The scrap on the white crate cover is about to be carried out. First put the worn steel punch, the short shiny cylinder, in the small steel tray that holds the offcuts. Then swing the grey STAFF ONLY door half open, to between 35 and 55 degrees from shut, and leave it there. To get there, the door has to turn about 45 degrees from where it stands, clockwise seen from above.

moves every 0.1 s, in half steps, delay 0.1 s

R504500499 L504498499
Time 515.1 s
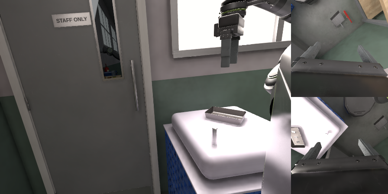C515 R564513365500600500437500423110e632483372 L363513207500600500437500422110e436470207

R504496499e500494500 L504494499
R504484499e499484502 L502484499e497488503
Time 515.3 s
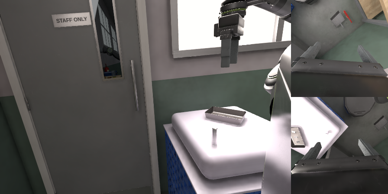C515 R564513365500600500437500423110e632483371 L363513207500600500437500422110e436470207

R504470499e499470502 L502470499e497474503
R504460499e503452490 L504458499e496464505
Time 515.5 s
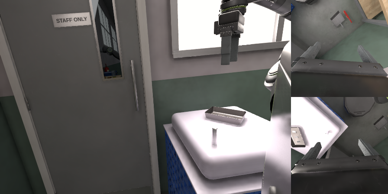C515 R564510365500600500437500423110e632482371 L363510207500600500437500422110e436468207

R504450499e507430469 L504446499e496464507
R502450499e506432473 L504448499e495464509
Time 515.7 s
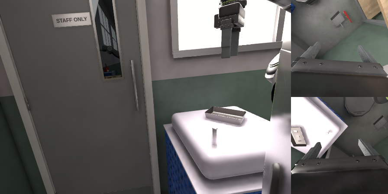C515 R564505365500600500437500423110e632477371 L363505207500600500437500422110e436464207

R502458499e500452494 L502458499e496462505
R502460499e500456500 L502458499e497462503
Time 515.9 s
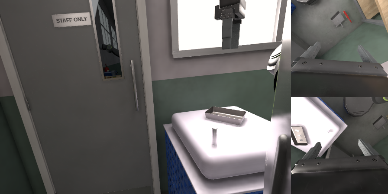C515 R564500365500600500437500423110e633469367 L363499207500600500437500422110e435460208

R504458501e501454496 L504456501e497460503
R504460499e499460502 L504458501e499460504
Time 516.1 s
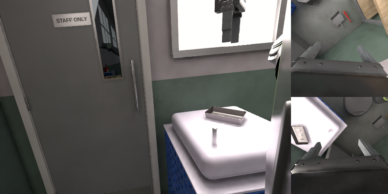C515 R564495365500600500437500423110e633464367 L363495207500600500437500422110e435455208

R504460499e499460502 L504458499e499460504
R504458499e499456498 L504458499e497462503
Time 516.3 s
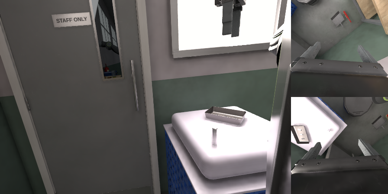C515 R564491365500600500437500423110e633460367 L363490207500600500437500422110e435450208

R504460499e499460502 L504460499e498462501
R504470499e492484527 L504468499e500460500
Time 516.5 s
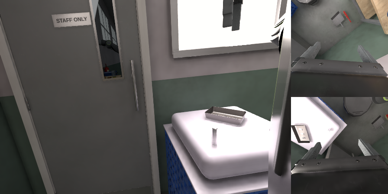C515 R564486365500600500437500423110e633455367 L363486207500600500437500422110e435446208

R504486499e490500533 L502482499e501472498
Re496502513
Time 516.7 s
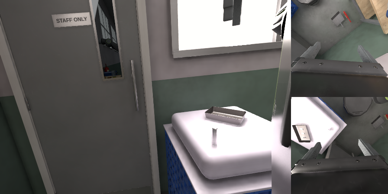C515 R564483365500600500437500423110e633453370 L363483207500600500437500422110e436441208

L504500499
hold
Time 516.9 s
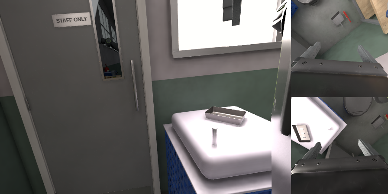C515 R564483365500600500437500423110e632453372 L363483207500600500437500422110e435440207

hold
hold
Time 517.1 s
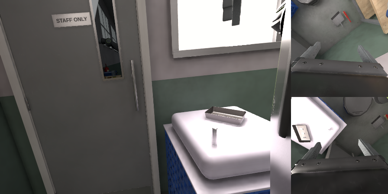C515 R564483365500600500437500423110e632454372 L363483207500600500437500422110e436440207

R504500501
R499508510500504500500
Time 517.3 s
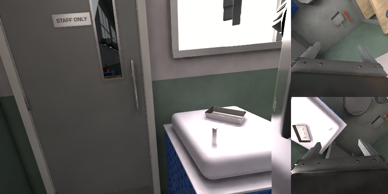C515 R564483365500600500437500423110e632453372 L363483207500600500437500422110e436440207

R496520522502510499500
R489534536505514497500
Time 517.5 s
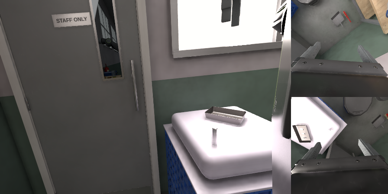C515 R563484366500600500435500424110e632454372 L363483207500600500437500422110e436440207

R484548547505518497500
R482562553507524498500e475550549
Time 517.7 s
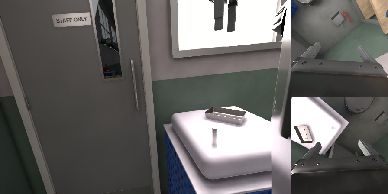C515 R561489371502600502430503428110e630455374 L363483207500600500437500422110e436440207

R480578561509530498500e474570555
R481594565508534500500e477574550
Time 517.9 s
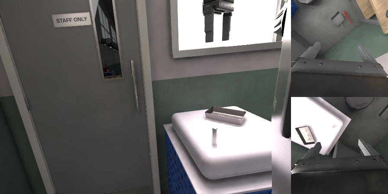C515 R558496377503600504424505436110e628460379 L363483207500600500437500422110e436440207

R486606563510538501500
R490616555512542501500
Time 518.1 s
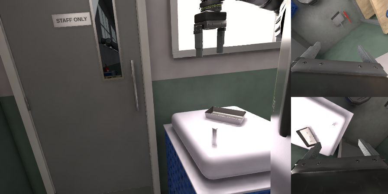C515 R556508384504600506416507447110e625467385 L363483207500600500437500422110e436439207

R497624547512544503500
R503630538511546505500
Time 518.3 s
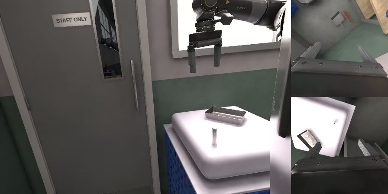C515 R554521390505599510408508462110e624478388 L363483207500600500437500422110e436440207

R513628527511546505500
R521624514513546506500
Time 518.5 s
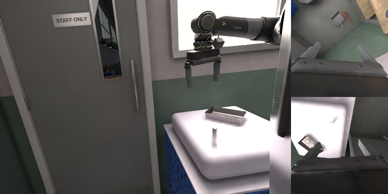C515 R555536395505599512403508479110e624489389 L363483207500600500437500422110e436439207

R527616506513546506500
R532604497510544507500
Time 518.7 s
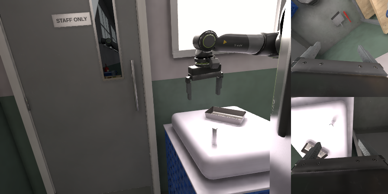C515 R557549396506599516400506496110e626501387 L363483207500600500437500422110e436439207

R536590492511542505500
R534574489510536503500
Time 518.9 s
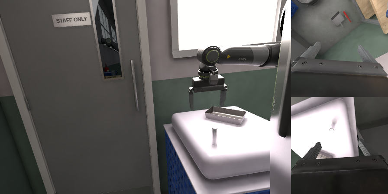C515 R561561396506598518401504513110e629511383 L363483207500600500437500422110e436440207

R531560486507530504500
R528544489508522502500
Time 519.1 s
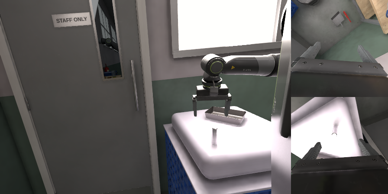C515 R564568394508598521404502526110e632519378 L363483207500600500437500422110e436440207

R521528492506516502500
R512514493
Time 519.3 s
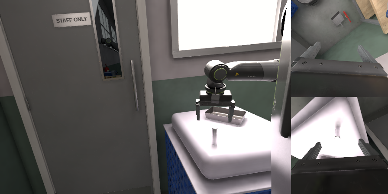C515 R567573393508597522406500534110e634523374 L363483207500600500437500422110e436440207

R505504497500502500500
hold
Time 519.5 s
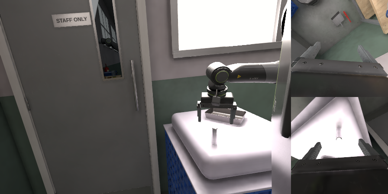C515 R567574393509597523407500536110e635524372 L363483207500600500437500422110e436440207

hold
R502498499
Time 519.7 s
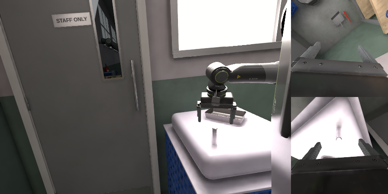C515 R567574393509597523407500536110e635524372 L363483207500600500437500422110e436440207

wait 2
R505498497
hold
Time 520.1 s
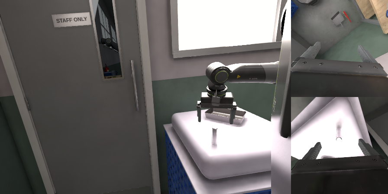C515 R567574393509597523407500536110e635524372 L363483207500600500437500422110e436440207

hold
R505512504500500500460
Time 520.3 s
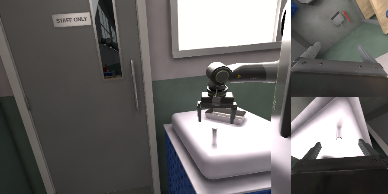C515 R568574393509597523407500536110e635523372 L363483207500600500437500422110e436440207

R510530509500500500460
R511544512500500500460
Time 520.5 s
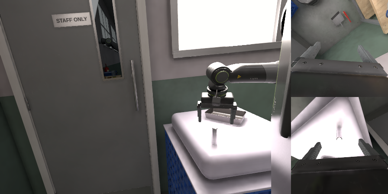C515 R568575393509597523407500536110e636524372 L363483207500600500437500422110e436440207

R509552513500500500460
R509552513502500501460
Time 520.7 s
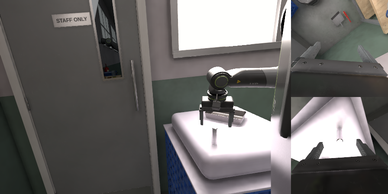C515 R569580395509597522407500536090e636529369 L363483207500600500437500422110e436440207

R507546510502500501466
R507534506
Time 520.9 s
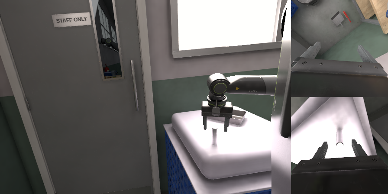C515 R570586396509597523407500536063e635535364 L363483207500600500437500422110e436440207

R503520503500500500460
R501510502500500500460
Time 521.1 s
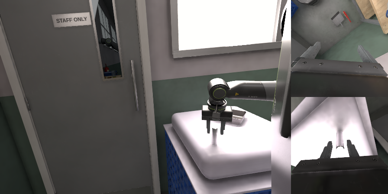C515 R570590397509597523407500536042e635539362 L363483207500600500437500422110e436440207

R502504501500500500473
hold
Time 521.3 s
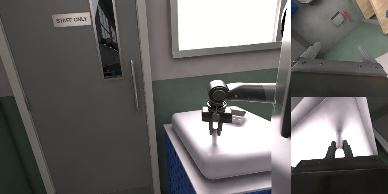C515 R570591397509597523407500536022e634540361 L363483207500600500437500422110e436440207

hold
hold
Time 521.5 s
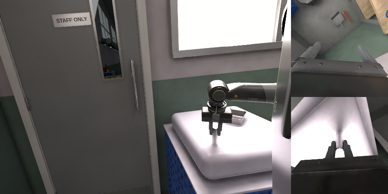C515 R570591397509597523407500536022e634540361 L363483207500600500437500422110e436440207

R504478501
R505450504500502500500
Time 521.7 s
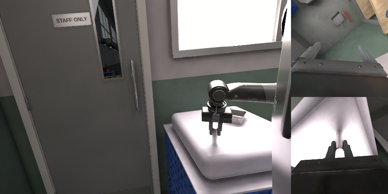C515 R570591397509597523407500536022e634540361 L363483207500600500437500422110e436440207

R516430517499506502500
R532424534500508500500
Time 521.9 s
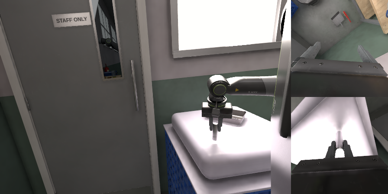C515 R571583399509597522408500538022e637526369 L363483207500600500437500422110e436440207

R549448554500512500500
R565478571500516500500
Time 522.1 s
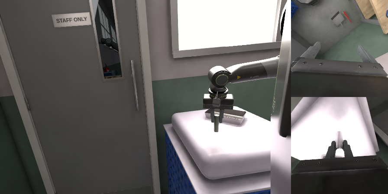C515 R575577403510597522408500540022e639515373 L363483207500600500437500422110e436440207

R571494579500518500500
R570496581502518501500
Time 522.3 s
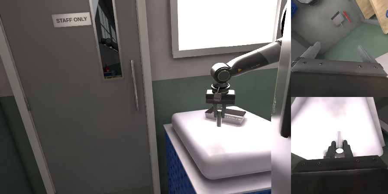C515 R582576412512597521411500547022e639497377 L363483207500600500437500422110e436440207

R571496579502516501500
R569496576500516500500
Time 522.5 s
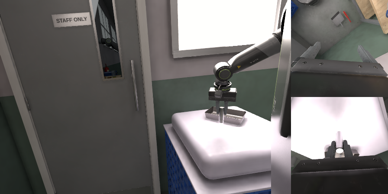C515 R591577423513597520416500554022e637484379 L363483207500600500437500422110e436440207

R569498576501516498500
R569500576502516499500
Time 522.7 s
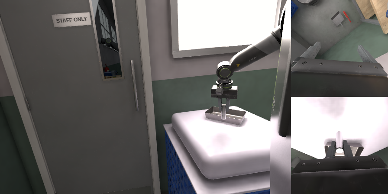C515 R599577432514597519419500559022e637486379 L363483207500600500437500422110e436440207

R566500573502514501500
R560500565500512500500
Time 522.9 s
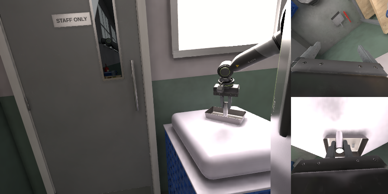C515 R604577439515597519422500563022e638489378 L363483207500600500437500422110e436440207

R546500549
R530498532501502498500
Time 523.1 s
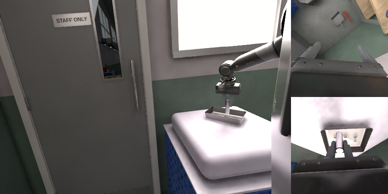C515 R611577446515597518425500566022e638495378 L363482207500600500437500422110e436440207

R515496513
hold
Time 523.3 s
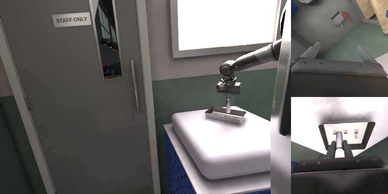C515 R613577449516597518425500566022e637499378 L363482207500600500437500422110e436440207

hold
hold
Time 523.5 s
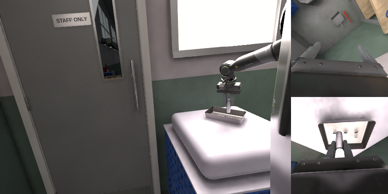C515 R613577449516597518425500566022e637499378 L363483207500600500437500422110e436440207

hold
hold
R499496498
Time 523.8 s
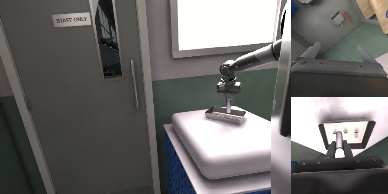C515 R613577449516597518425500566022e637499378 L363483207500600500437500422110e436440207

hold
hold
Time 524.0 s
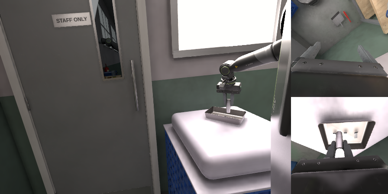C515 R613577449516597518425500566022e637500378 L363483207500600500437500422110e436440207

hold
R499508496
R501522496
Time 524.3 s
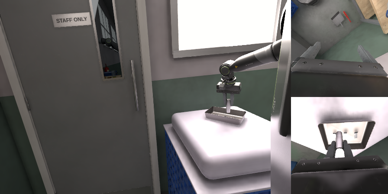C515 R613577449516597518425500566022e637500378 L363483207500600500437500422110e436440207

R501534498
R501538498
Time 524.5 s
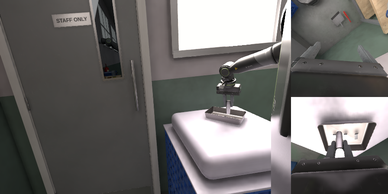C515 R613580449516597518425500566022e637503378 L363483207500600500437500422110e436440207

R501536498502500501500
R501530496
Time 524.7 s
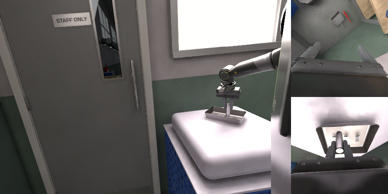C515 R613585449516597518425500566022e636509377 L363483207500600500437500422110e436440207

R501522496
R501514496500500500525
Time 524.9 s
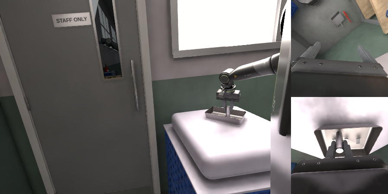C515 R613589449516597518425500566022e636513377 L363483207500600500437500422110e436440207

hold
R501502498
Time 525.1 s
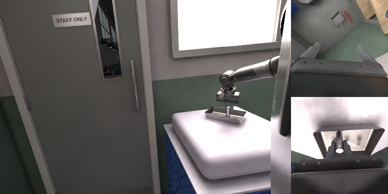C515 R613590449516597518425500566022e635515377 L363483207500600500437500422110e436440207

hold
R502500499
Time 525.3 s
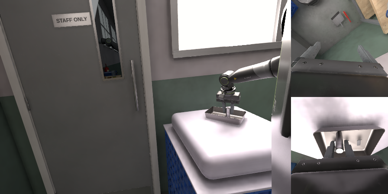C515 R613591449516597518425500566034e635515376 L363483207500600500437500422110e436440207

hold
R501498496
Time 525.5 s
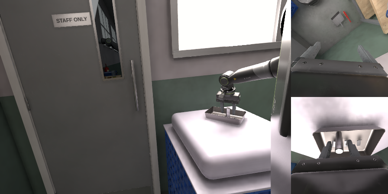C515 R613591450516597518425500566047e635516377 L363483207500600500437500422110e436440207

hold
hold
hold
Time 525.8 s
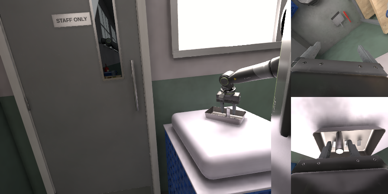C515 R613591449516597518425500566047e635516376 L363483207500600500437500422110e436440207

R499474496
R496448493
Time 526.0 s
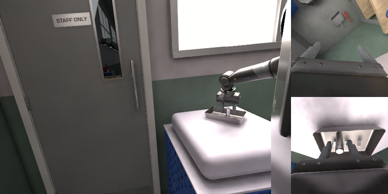C515 R613591449516597518425500566047e635516376 L363483207500600500437500422110e436440207

R492432491501500504500
R488430492502502509500
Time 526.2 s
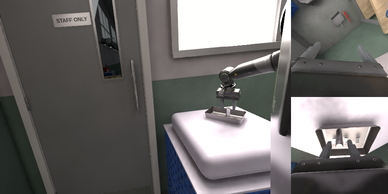C515 R612584449516597518425500566047e637509377 L363483207500600500437500422110e436440207

R478444498501506519500
R467462505502508530500
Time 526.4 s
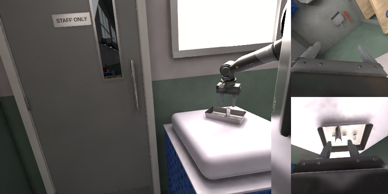C515 R610577448512598519426496567047e638499378 L363483207500600500437500422110e436440207

R461474512505510533500
R458480515505510533500
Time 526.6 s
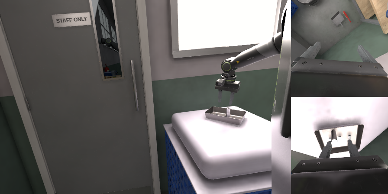C515 R606573449500598520429486569047e637492379 L363483207500600500437500422110e436440207

R454484514504508535500
R454484514507508533500
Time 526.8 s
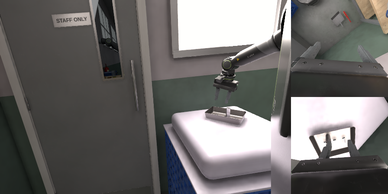C515 R601572451489597521434477572047e637489379 L363483207500600500437500422110e436440207

R454484514509510534500
R457484512509510534500
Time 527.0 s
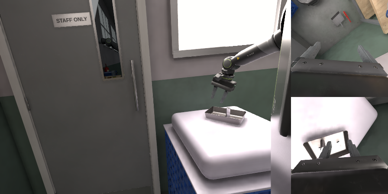C515 R596570453477594525440467573047e637488379 L363483207500600500437500422110e436440207

R457484512509510532500
R455484512508510531500
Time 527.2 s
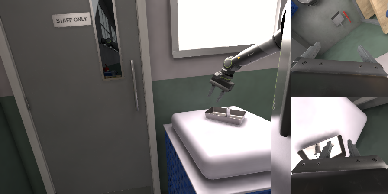C515 R591569455467590529448457574047e637488379 L363483207500600500437500422110e436440207

R455486512507508533500
R457484512509510534500
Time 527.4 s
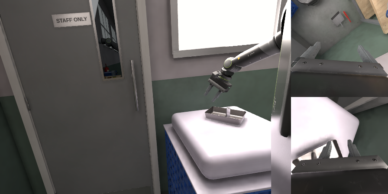C515 R585567457457584532457449575047e638490378 L363483207500600500437500422110e436440207

R457484512509512532500
R457482511510512530500
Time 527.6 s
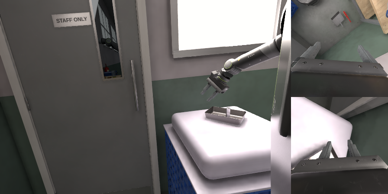C515 R580566458448577537467442574047e638492378 L363483207500600500437500422110e436440207

R455482510509512532500
R457482511509512532500
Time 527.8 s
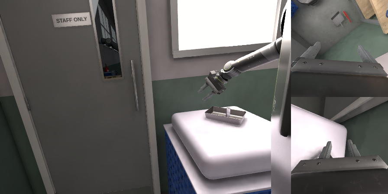C515 R575564460442569542477436574047e639495377 L363483207500600500437500422110e436440207

R458482509509512532500
R458480509509512532500
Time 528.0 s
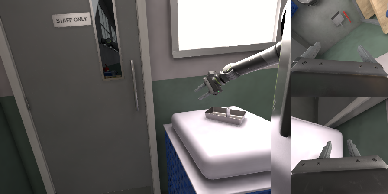C515 R570562461436560547489432572047e639499377 L363483207500600500437500422110e436440207

R458478509508514529500
R456478508508514529500
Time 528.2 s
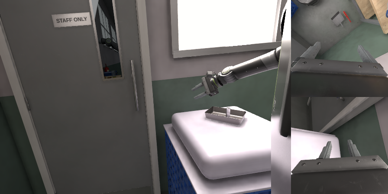C515 R565560463432551552501429570047e639504376 L363483207500600500437500422110e436440207

R456478508508514531500
R458478509506516531500
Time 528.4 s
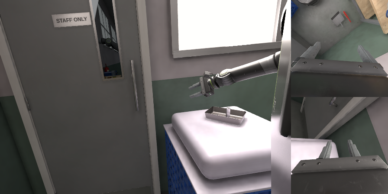C515 R560558464429542557513428568047e638509375 L363483207500600500437500422110e436440207

R456476508506516529500
R454474507506516529500
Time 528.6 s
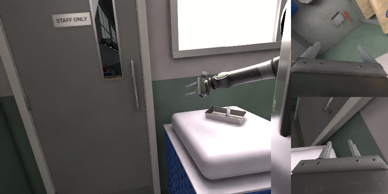C515 R555556465429532563525429565047e637515375 L363483207500600500437500422110e436440207

R452472507506518531500
R450472506504520530500
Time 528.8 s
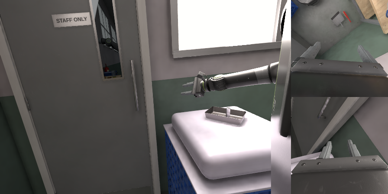C515 R549553466430523568537431562047e635521375 L363483207500600500437500422110e436440207

R450472508502520530500
R447470510500520527500
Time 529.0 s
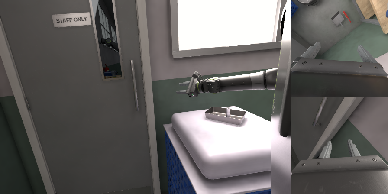C515 R543550467434514573550436558047e631528374 L363483207500600500437500422110e436440207

R445470509497522526500
R441470508494522527500
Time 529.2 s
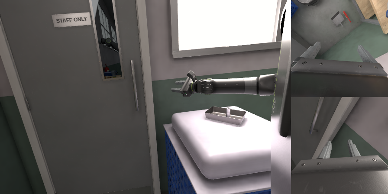C515 R535546469440507580563444553047e622537375 L363483207500600500437500422110e436440207

R437470509493522525500
R435468508489524524500
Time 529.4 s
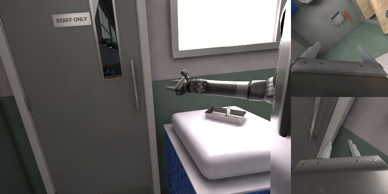C515 R530544470445504583571450550047e618540375 L363483207500600500437500422110e436440207

R431466507485524523500
R429464507484522520500
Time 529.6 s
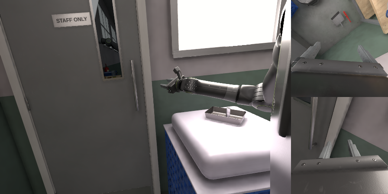C515 R522540471452504588579459545047e608546377 L363483207500600500437500422110e436439207

R429464507480520519500
R429464507477520516500
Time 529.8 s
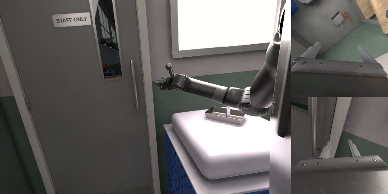C515 R514537472459507591586468541047e597549378 L363483207500600500437500422110e436439207

R430462503475520516500
R430462498473518513500
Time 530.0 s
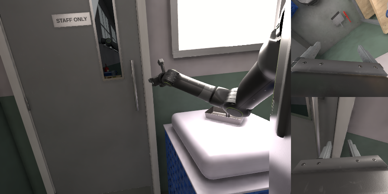C515 R504532473467515593591480535047e578549382 L363483207500600500437500422110e436439207

R430464496471518512500
R431464494472516511500
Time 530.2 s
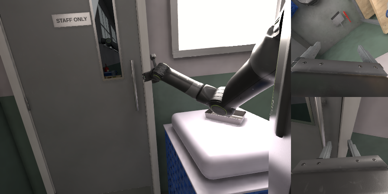C515 R498529473471522593594486532047e572548383 L363483207500600500437500422110e436439207

R436464492472514511500
R443466490472514509500
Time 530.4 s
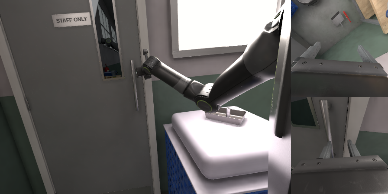C515 R490525472476531592596492528047e559544384 L362483207500600500437500422110e436439207

R458474488477510506500
R474482490484506504500
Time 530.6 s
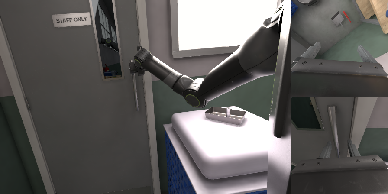C515 R483522471479539590597498523047e549539385 L362483207500600500437500422110e436439207

R491490495
hold
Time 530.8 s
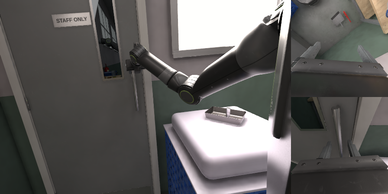C515 R480520470480544588598500522047e544535386 L362483207500600500437500422110e436439206

R504500501500500500500
R504498501
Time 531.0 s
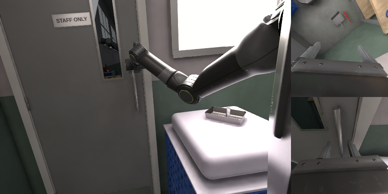C515 R480520470481544588598500522047e543534386 L363483207500600500437500422110e436439206

hold
R504500499 L504496499
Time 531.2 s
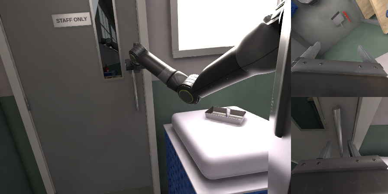C515 R480520470481544588598500522047e543534386 L363483207500600500437500422110e436439206

Re497492497 L506490500e493496508
Re497488495 L506482500e496486507
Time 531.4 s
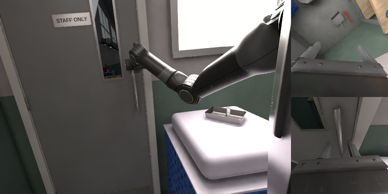C515 R480520470481544588598500522047e543534385 L362482207500600500437500422110e436439207

Re496486493 L506476500e495482509
Re498486493 L506474500e493480508
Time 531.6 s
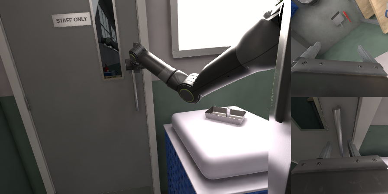C515 R480520470481544588598500522047e543533385 L362480207500600500437500422110e436437207

Re498482491 L506470500e495476509
R502500501e498478491 L506466500e495472509
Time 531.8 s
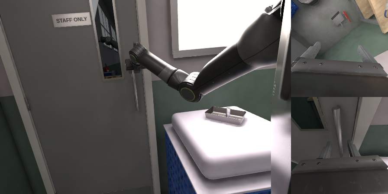C515 R481520470481544588598500522047e544532384 L362477207500600500437500422110e436434207

Re499476489 L506462500e495468509
R504502499e499476489 L506458500e495466509
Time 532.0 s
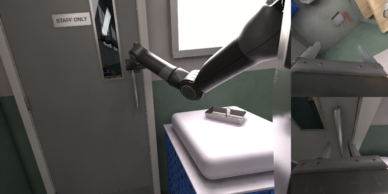C515 R480520470481544588598500522047e544530383 L362473207500600500437500422110e436431207

Re499474489 L506456500e495464509
R504500499e499472489 L508456500e495464509
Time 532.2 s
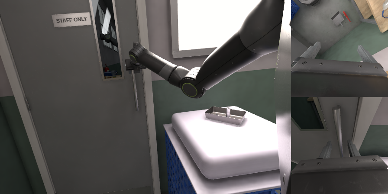C515 R480520470481544588598500522047e545528382 L362469207500600500437500422110e436426206

Re497472489 L508458502e495466509
Re496472491 L506460500e493468508
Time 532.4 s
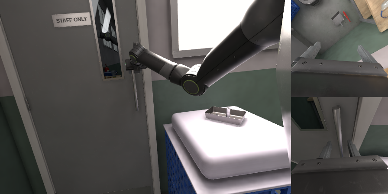C515 R480520470481544588598500522047e546524380 L363463207500600500437500422110e436419206

Re496472491 L506462500e493468508
Re496472491 L506466500e493472508
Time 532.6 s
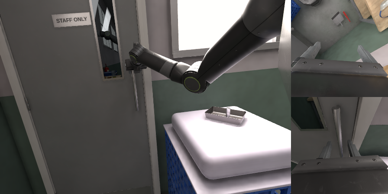C515 R480520470481544588598500522047e546522380 L362459207500600500437500422110e436417207

R504498499e496474493 L506468500e493476508
R504498499e495478494 L506474500e493482508
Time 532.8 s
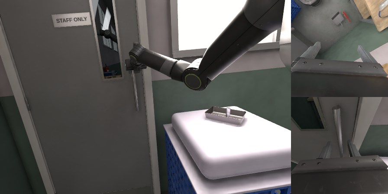C515 R480520470481544588598500522047e546520378 L362456207500600500437500422110e436413206

Re493482496 L506480500e493486508
L506484500e495492509
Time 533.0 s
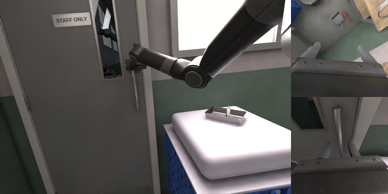C515 R480520470481544588598500522047e547518378 L362453207500600500437500422110e436410206

L506490500
hold
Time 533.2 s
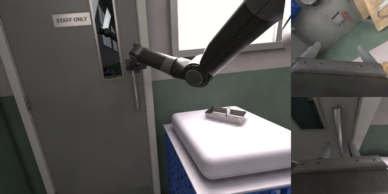C515 R480520470481544588598500522047e547517377 L362452207500600500437500422110e436408206

hold
hold
R499502516
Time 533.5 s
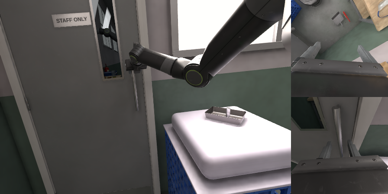C515 R480520470481544588598500522047e547517377 L362452207500600500437500422110e436409207

R496510534
R494520548
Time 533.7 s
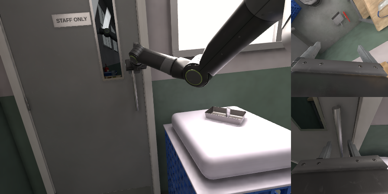C515 R480521471481544588598500522047e546516378 L362452207500600500437500422110e436409207

R492526556 L508498502
R492526556
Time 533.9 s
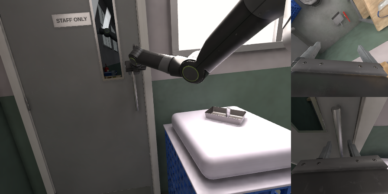C515 R479523477481544588598500522047e544512380 L362452207500600500437500422110e436409207

R494522550
R498514535
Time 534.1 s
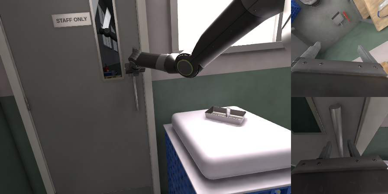C515 R477526483481544588598500522047e540507382 L362452207500600500437500422110e436408206

R501508519500500500473
R502504507
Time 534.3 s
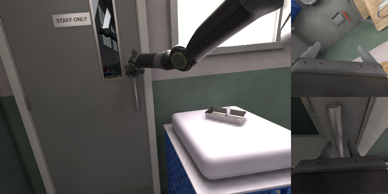C515 R476528488481544588598500522047e536501384 L362452207500600500437500422110e436408206

R504498501
hold
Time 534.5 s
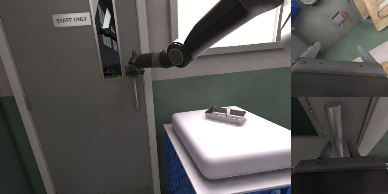C515 R476529489481544588598500521047e534498384 L362452207500600500437500422110e436408206

hold
hold
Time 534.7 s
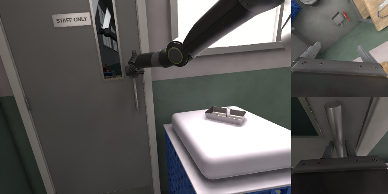C515 R476529490481544588598500522026e534498384 L362452207500600500437500422110e436408206

R507498496500500500496
hold
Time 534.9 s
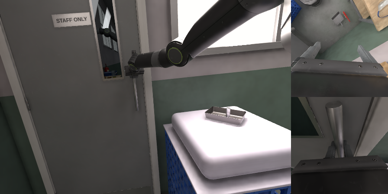C515 R476529489481544588598500522022e534498384 L362452207500600500437500422110e436408206

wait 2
R508498488498502499500
R509498469498506499500
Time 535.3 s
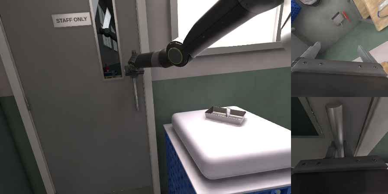C515 R476529489481544588598500522022e534498384 L362452207500600500437500422110e436408206

R509500448496510499500
R508500429494512498500
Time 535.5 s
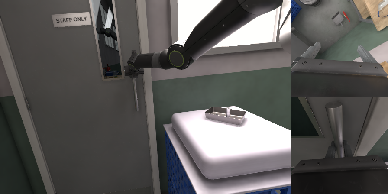C515 R476529487482544588598500520022e536502383 L362452207500600500437500422110e436408206

R507500412492516500500
R503500403490518499500
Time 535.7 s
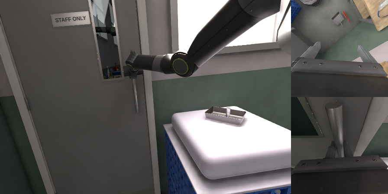C515 R476529477487546588599500514022e538512377 L362452207500600500437500422110e437408206

R500500400490520499500
R497500401492520500500
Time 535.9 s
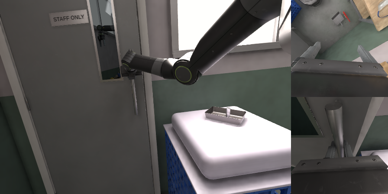C515 R476529468492549587600500509022e538514374 L362452207500600500437500422110e437408206

R494500400492520500500
R491500402492522500500 L510496501
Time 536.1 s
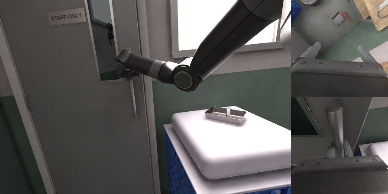C515 R474529454500552585600500500022e533520365 L362452207500600500437500422110e436408206

R488502399489522501500
R484502397489520501500
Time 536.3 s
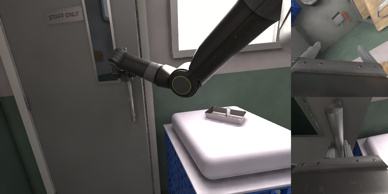C515 R473529443507554584600500492022e529521358 L362452207500600500437500422110e437408206

R482502397489520501500 L511498499
R478502398489520501500
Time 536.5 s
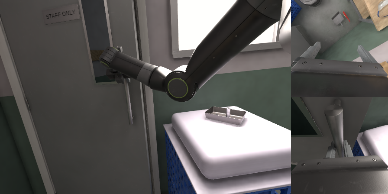C515 R471530435511556582599500487022e526522355 L362452207500600500437500422110e437408206

R475502399489520503500 L510498501
R471502400491520504500
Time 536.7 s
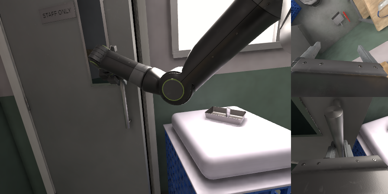C515 R467530423516559579598500480022e521521348 L362452207500600500437500422110e437408206

R468502401491522504500
R465502400489522503500
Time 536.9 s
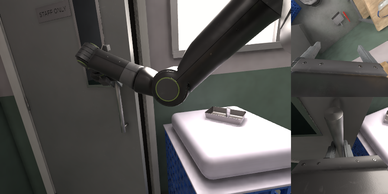C515 R464530413522561576596500473022e516520342 L362452207500600500437500422110e437408206

R460502401491520504500
R458502402490520505500
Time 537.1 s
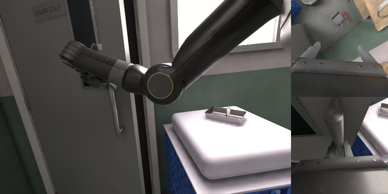C515 R459530402527564572594500465022e511516337 L362452207500600500437500422110e437408206

R457502406490520505500
R456502414490518505500
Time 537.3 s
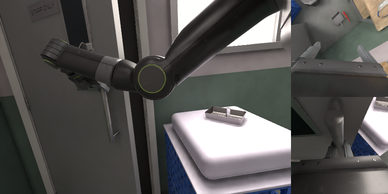C515 R452530389532567567590500457022e503508331 L362452207500600500437500422110e437408206

R461502426493516504500
R470502439493514504500
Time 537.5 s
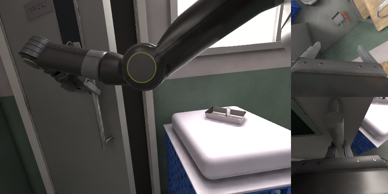C515 R448530382535569564588500452022e501504330 L362452207500600500437500422110e437408206

R479502456493510504500
R489502472495508503500
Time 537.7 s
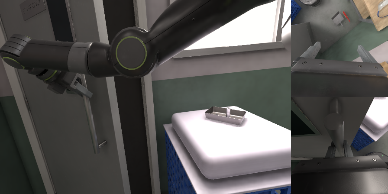C515 R443530374538571560585500447022e495495329 L362452206500600500437500422110e437408206

R499502483498504501524
hold
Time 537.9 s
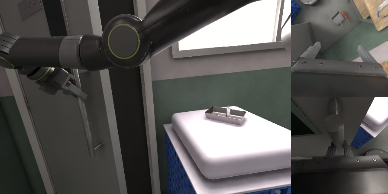C515 R441530372538571558583500445022e493491329 L362452207500600500437500422110e437408206

R507500496
hold
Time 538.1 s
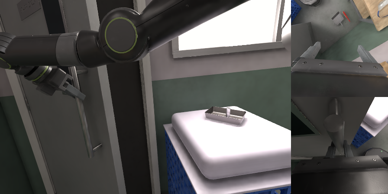C515 R441530371539572558583500445022e493491329 L362452207500600500437500422110e437408206

hold
R509498498
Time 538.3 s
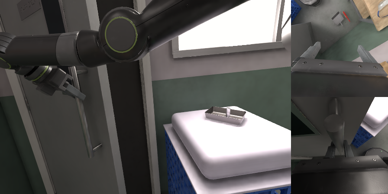C515 R441530371539572558583500445031e493491329 L362452207500600500437500422110e437408207

hold
hold
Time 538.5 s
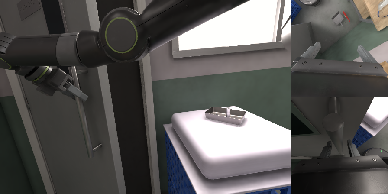C515 R441531371539572558583500445046e493491329 L362452207500600500437500422110e437408207

hold
R496490484494500505500
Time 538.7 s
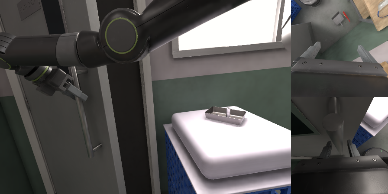C515 R441530371539572558583500445046e493491329 L362452207500600500437500422110e437408206

R485480466486502511500
R475464449479502515500
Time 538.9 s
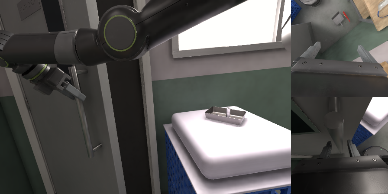C515 R439529369537575555583500445046e493490328 L362452207500600500437500422110e437408206

R470450439477504516500
R471442442477504516500
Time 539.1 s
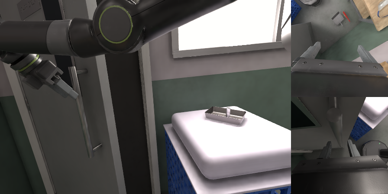C515 R435525363533581548583500444046e491486328 L362452207500600500437500422110e436408206

R477444450479506515500
R485456466486504511500
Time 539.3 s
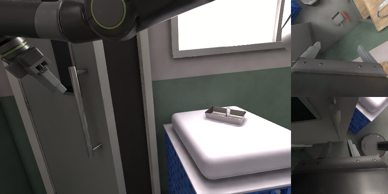C515 R431519356529587541582500442046e489480327 L362452207500600500437500422110e437408206

R495470480492502506500
R505486491494502505500
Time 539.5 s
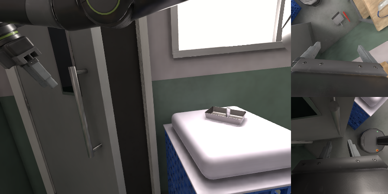C515 R428515353527589537581500441046e488474327 L362452207500600500437500422110e437408206

hold
hold
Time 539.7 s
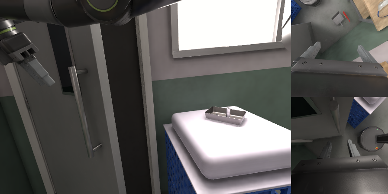C515 R428514352526590535580500440046e488472327 L362452207500600500437500422110e437408207

hold
R511498499
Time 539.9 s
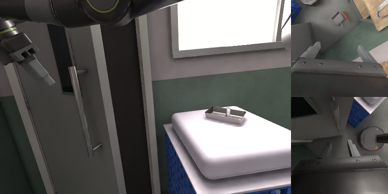C515 R428514352526590535580500440046e488473327 L362452207500600500437500422110e437408207

hold
hold
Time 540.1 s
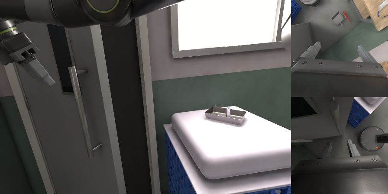C515 R428514352526590535580500440046e488473327 L362452207500600500437500422110e437408207

hold
hold
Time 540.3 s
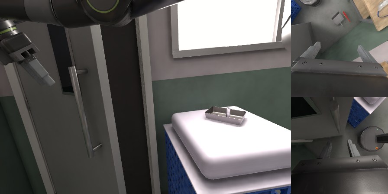C515 R428514352526590535580500440046e488473327 L362452207500600500437500422110e437408206

hold
hold
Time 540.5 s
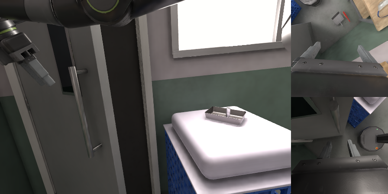C515 R428514352526590535580500440046e488473327 L362452207500600500437500422110e437408206

done
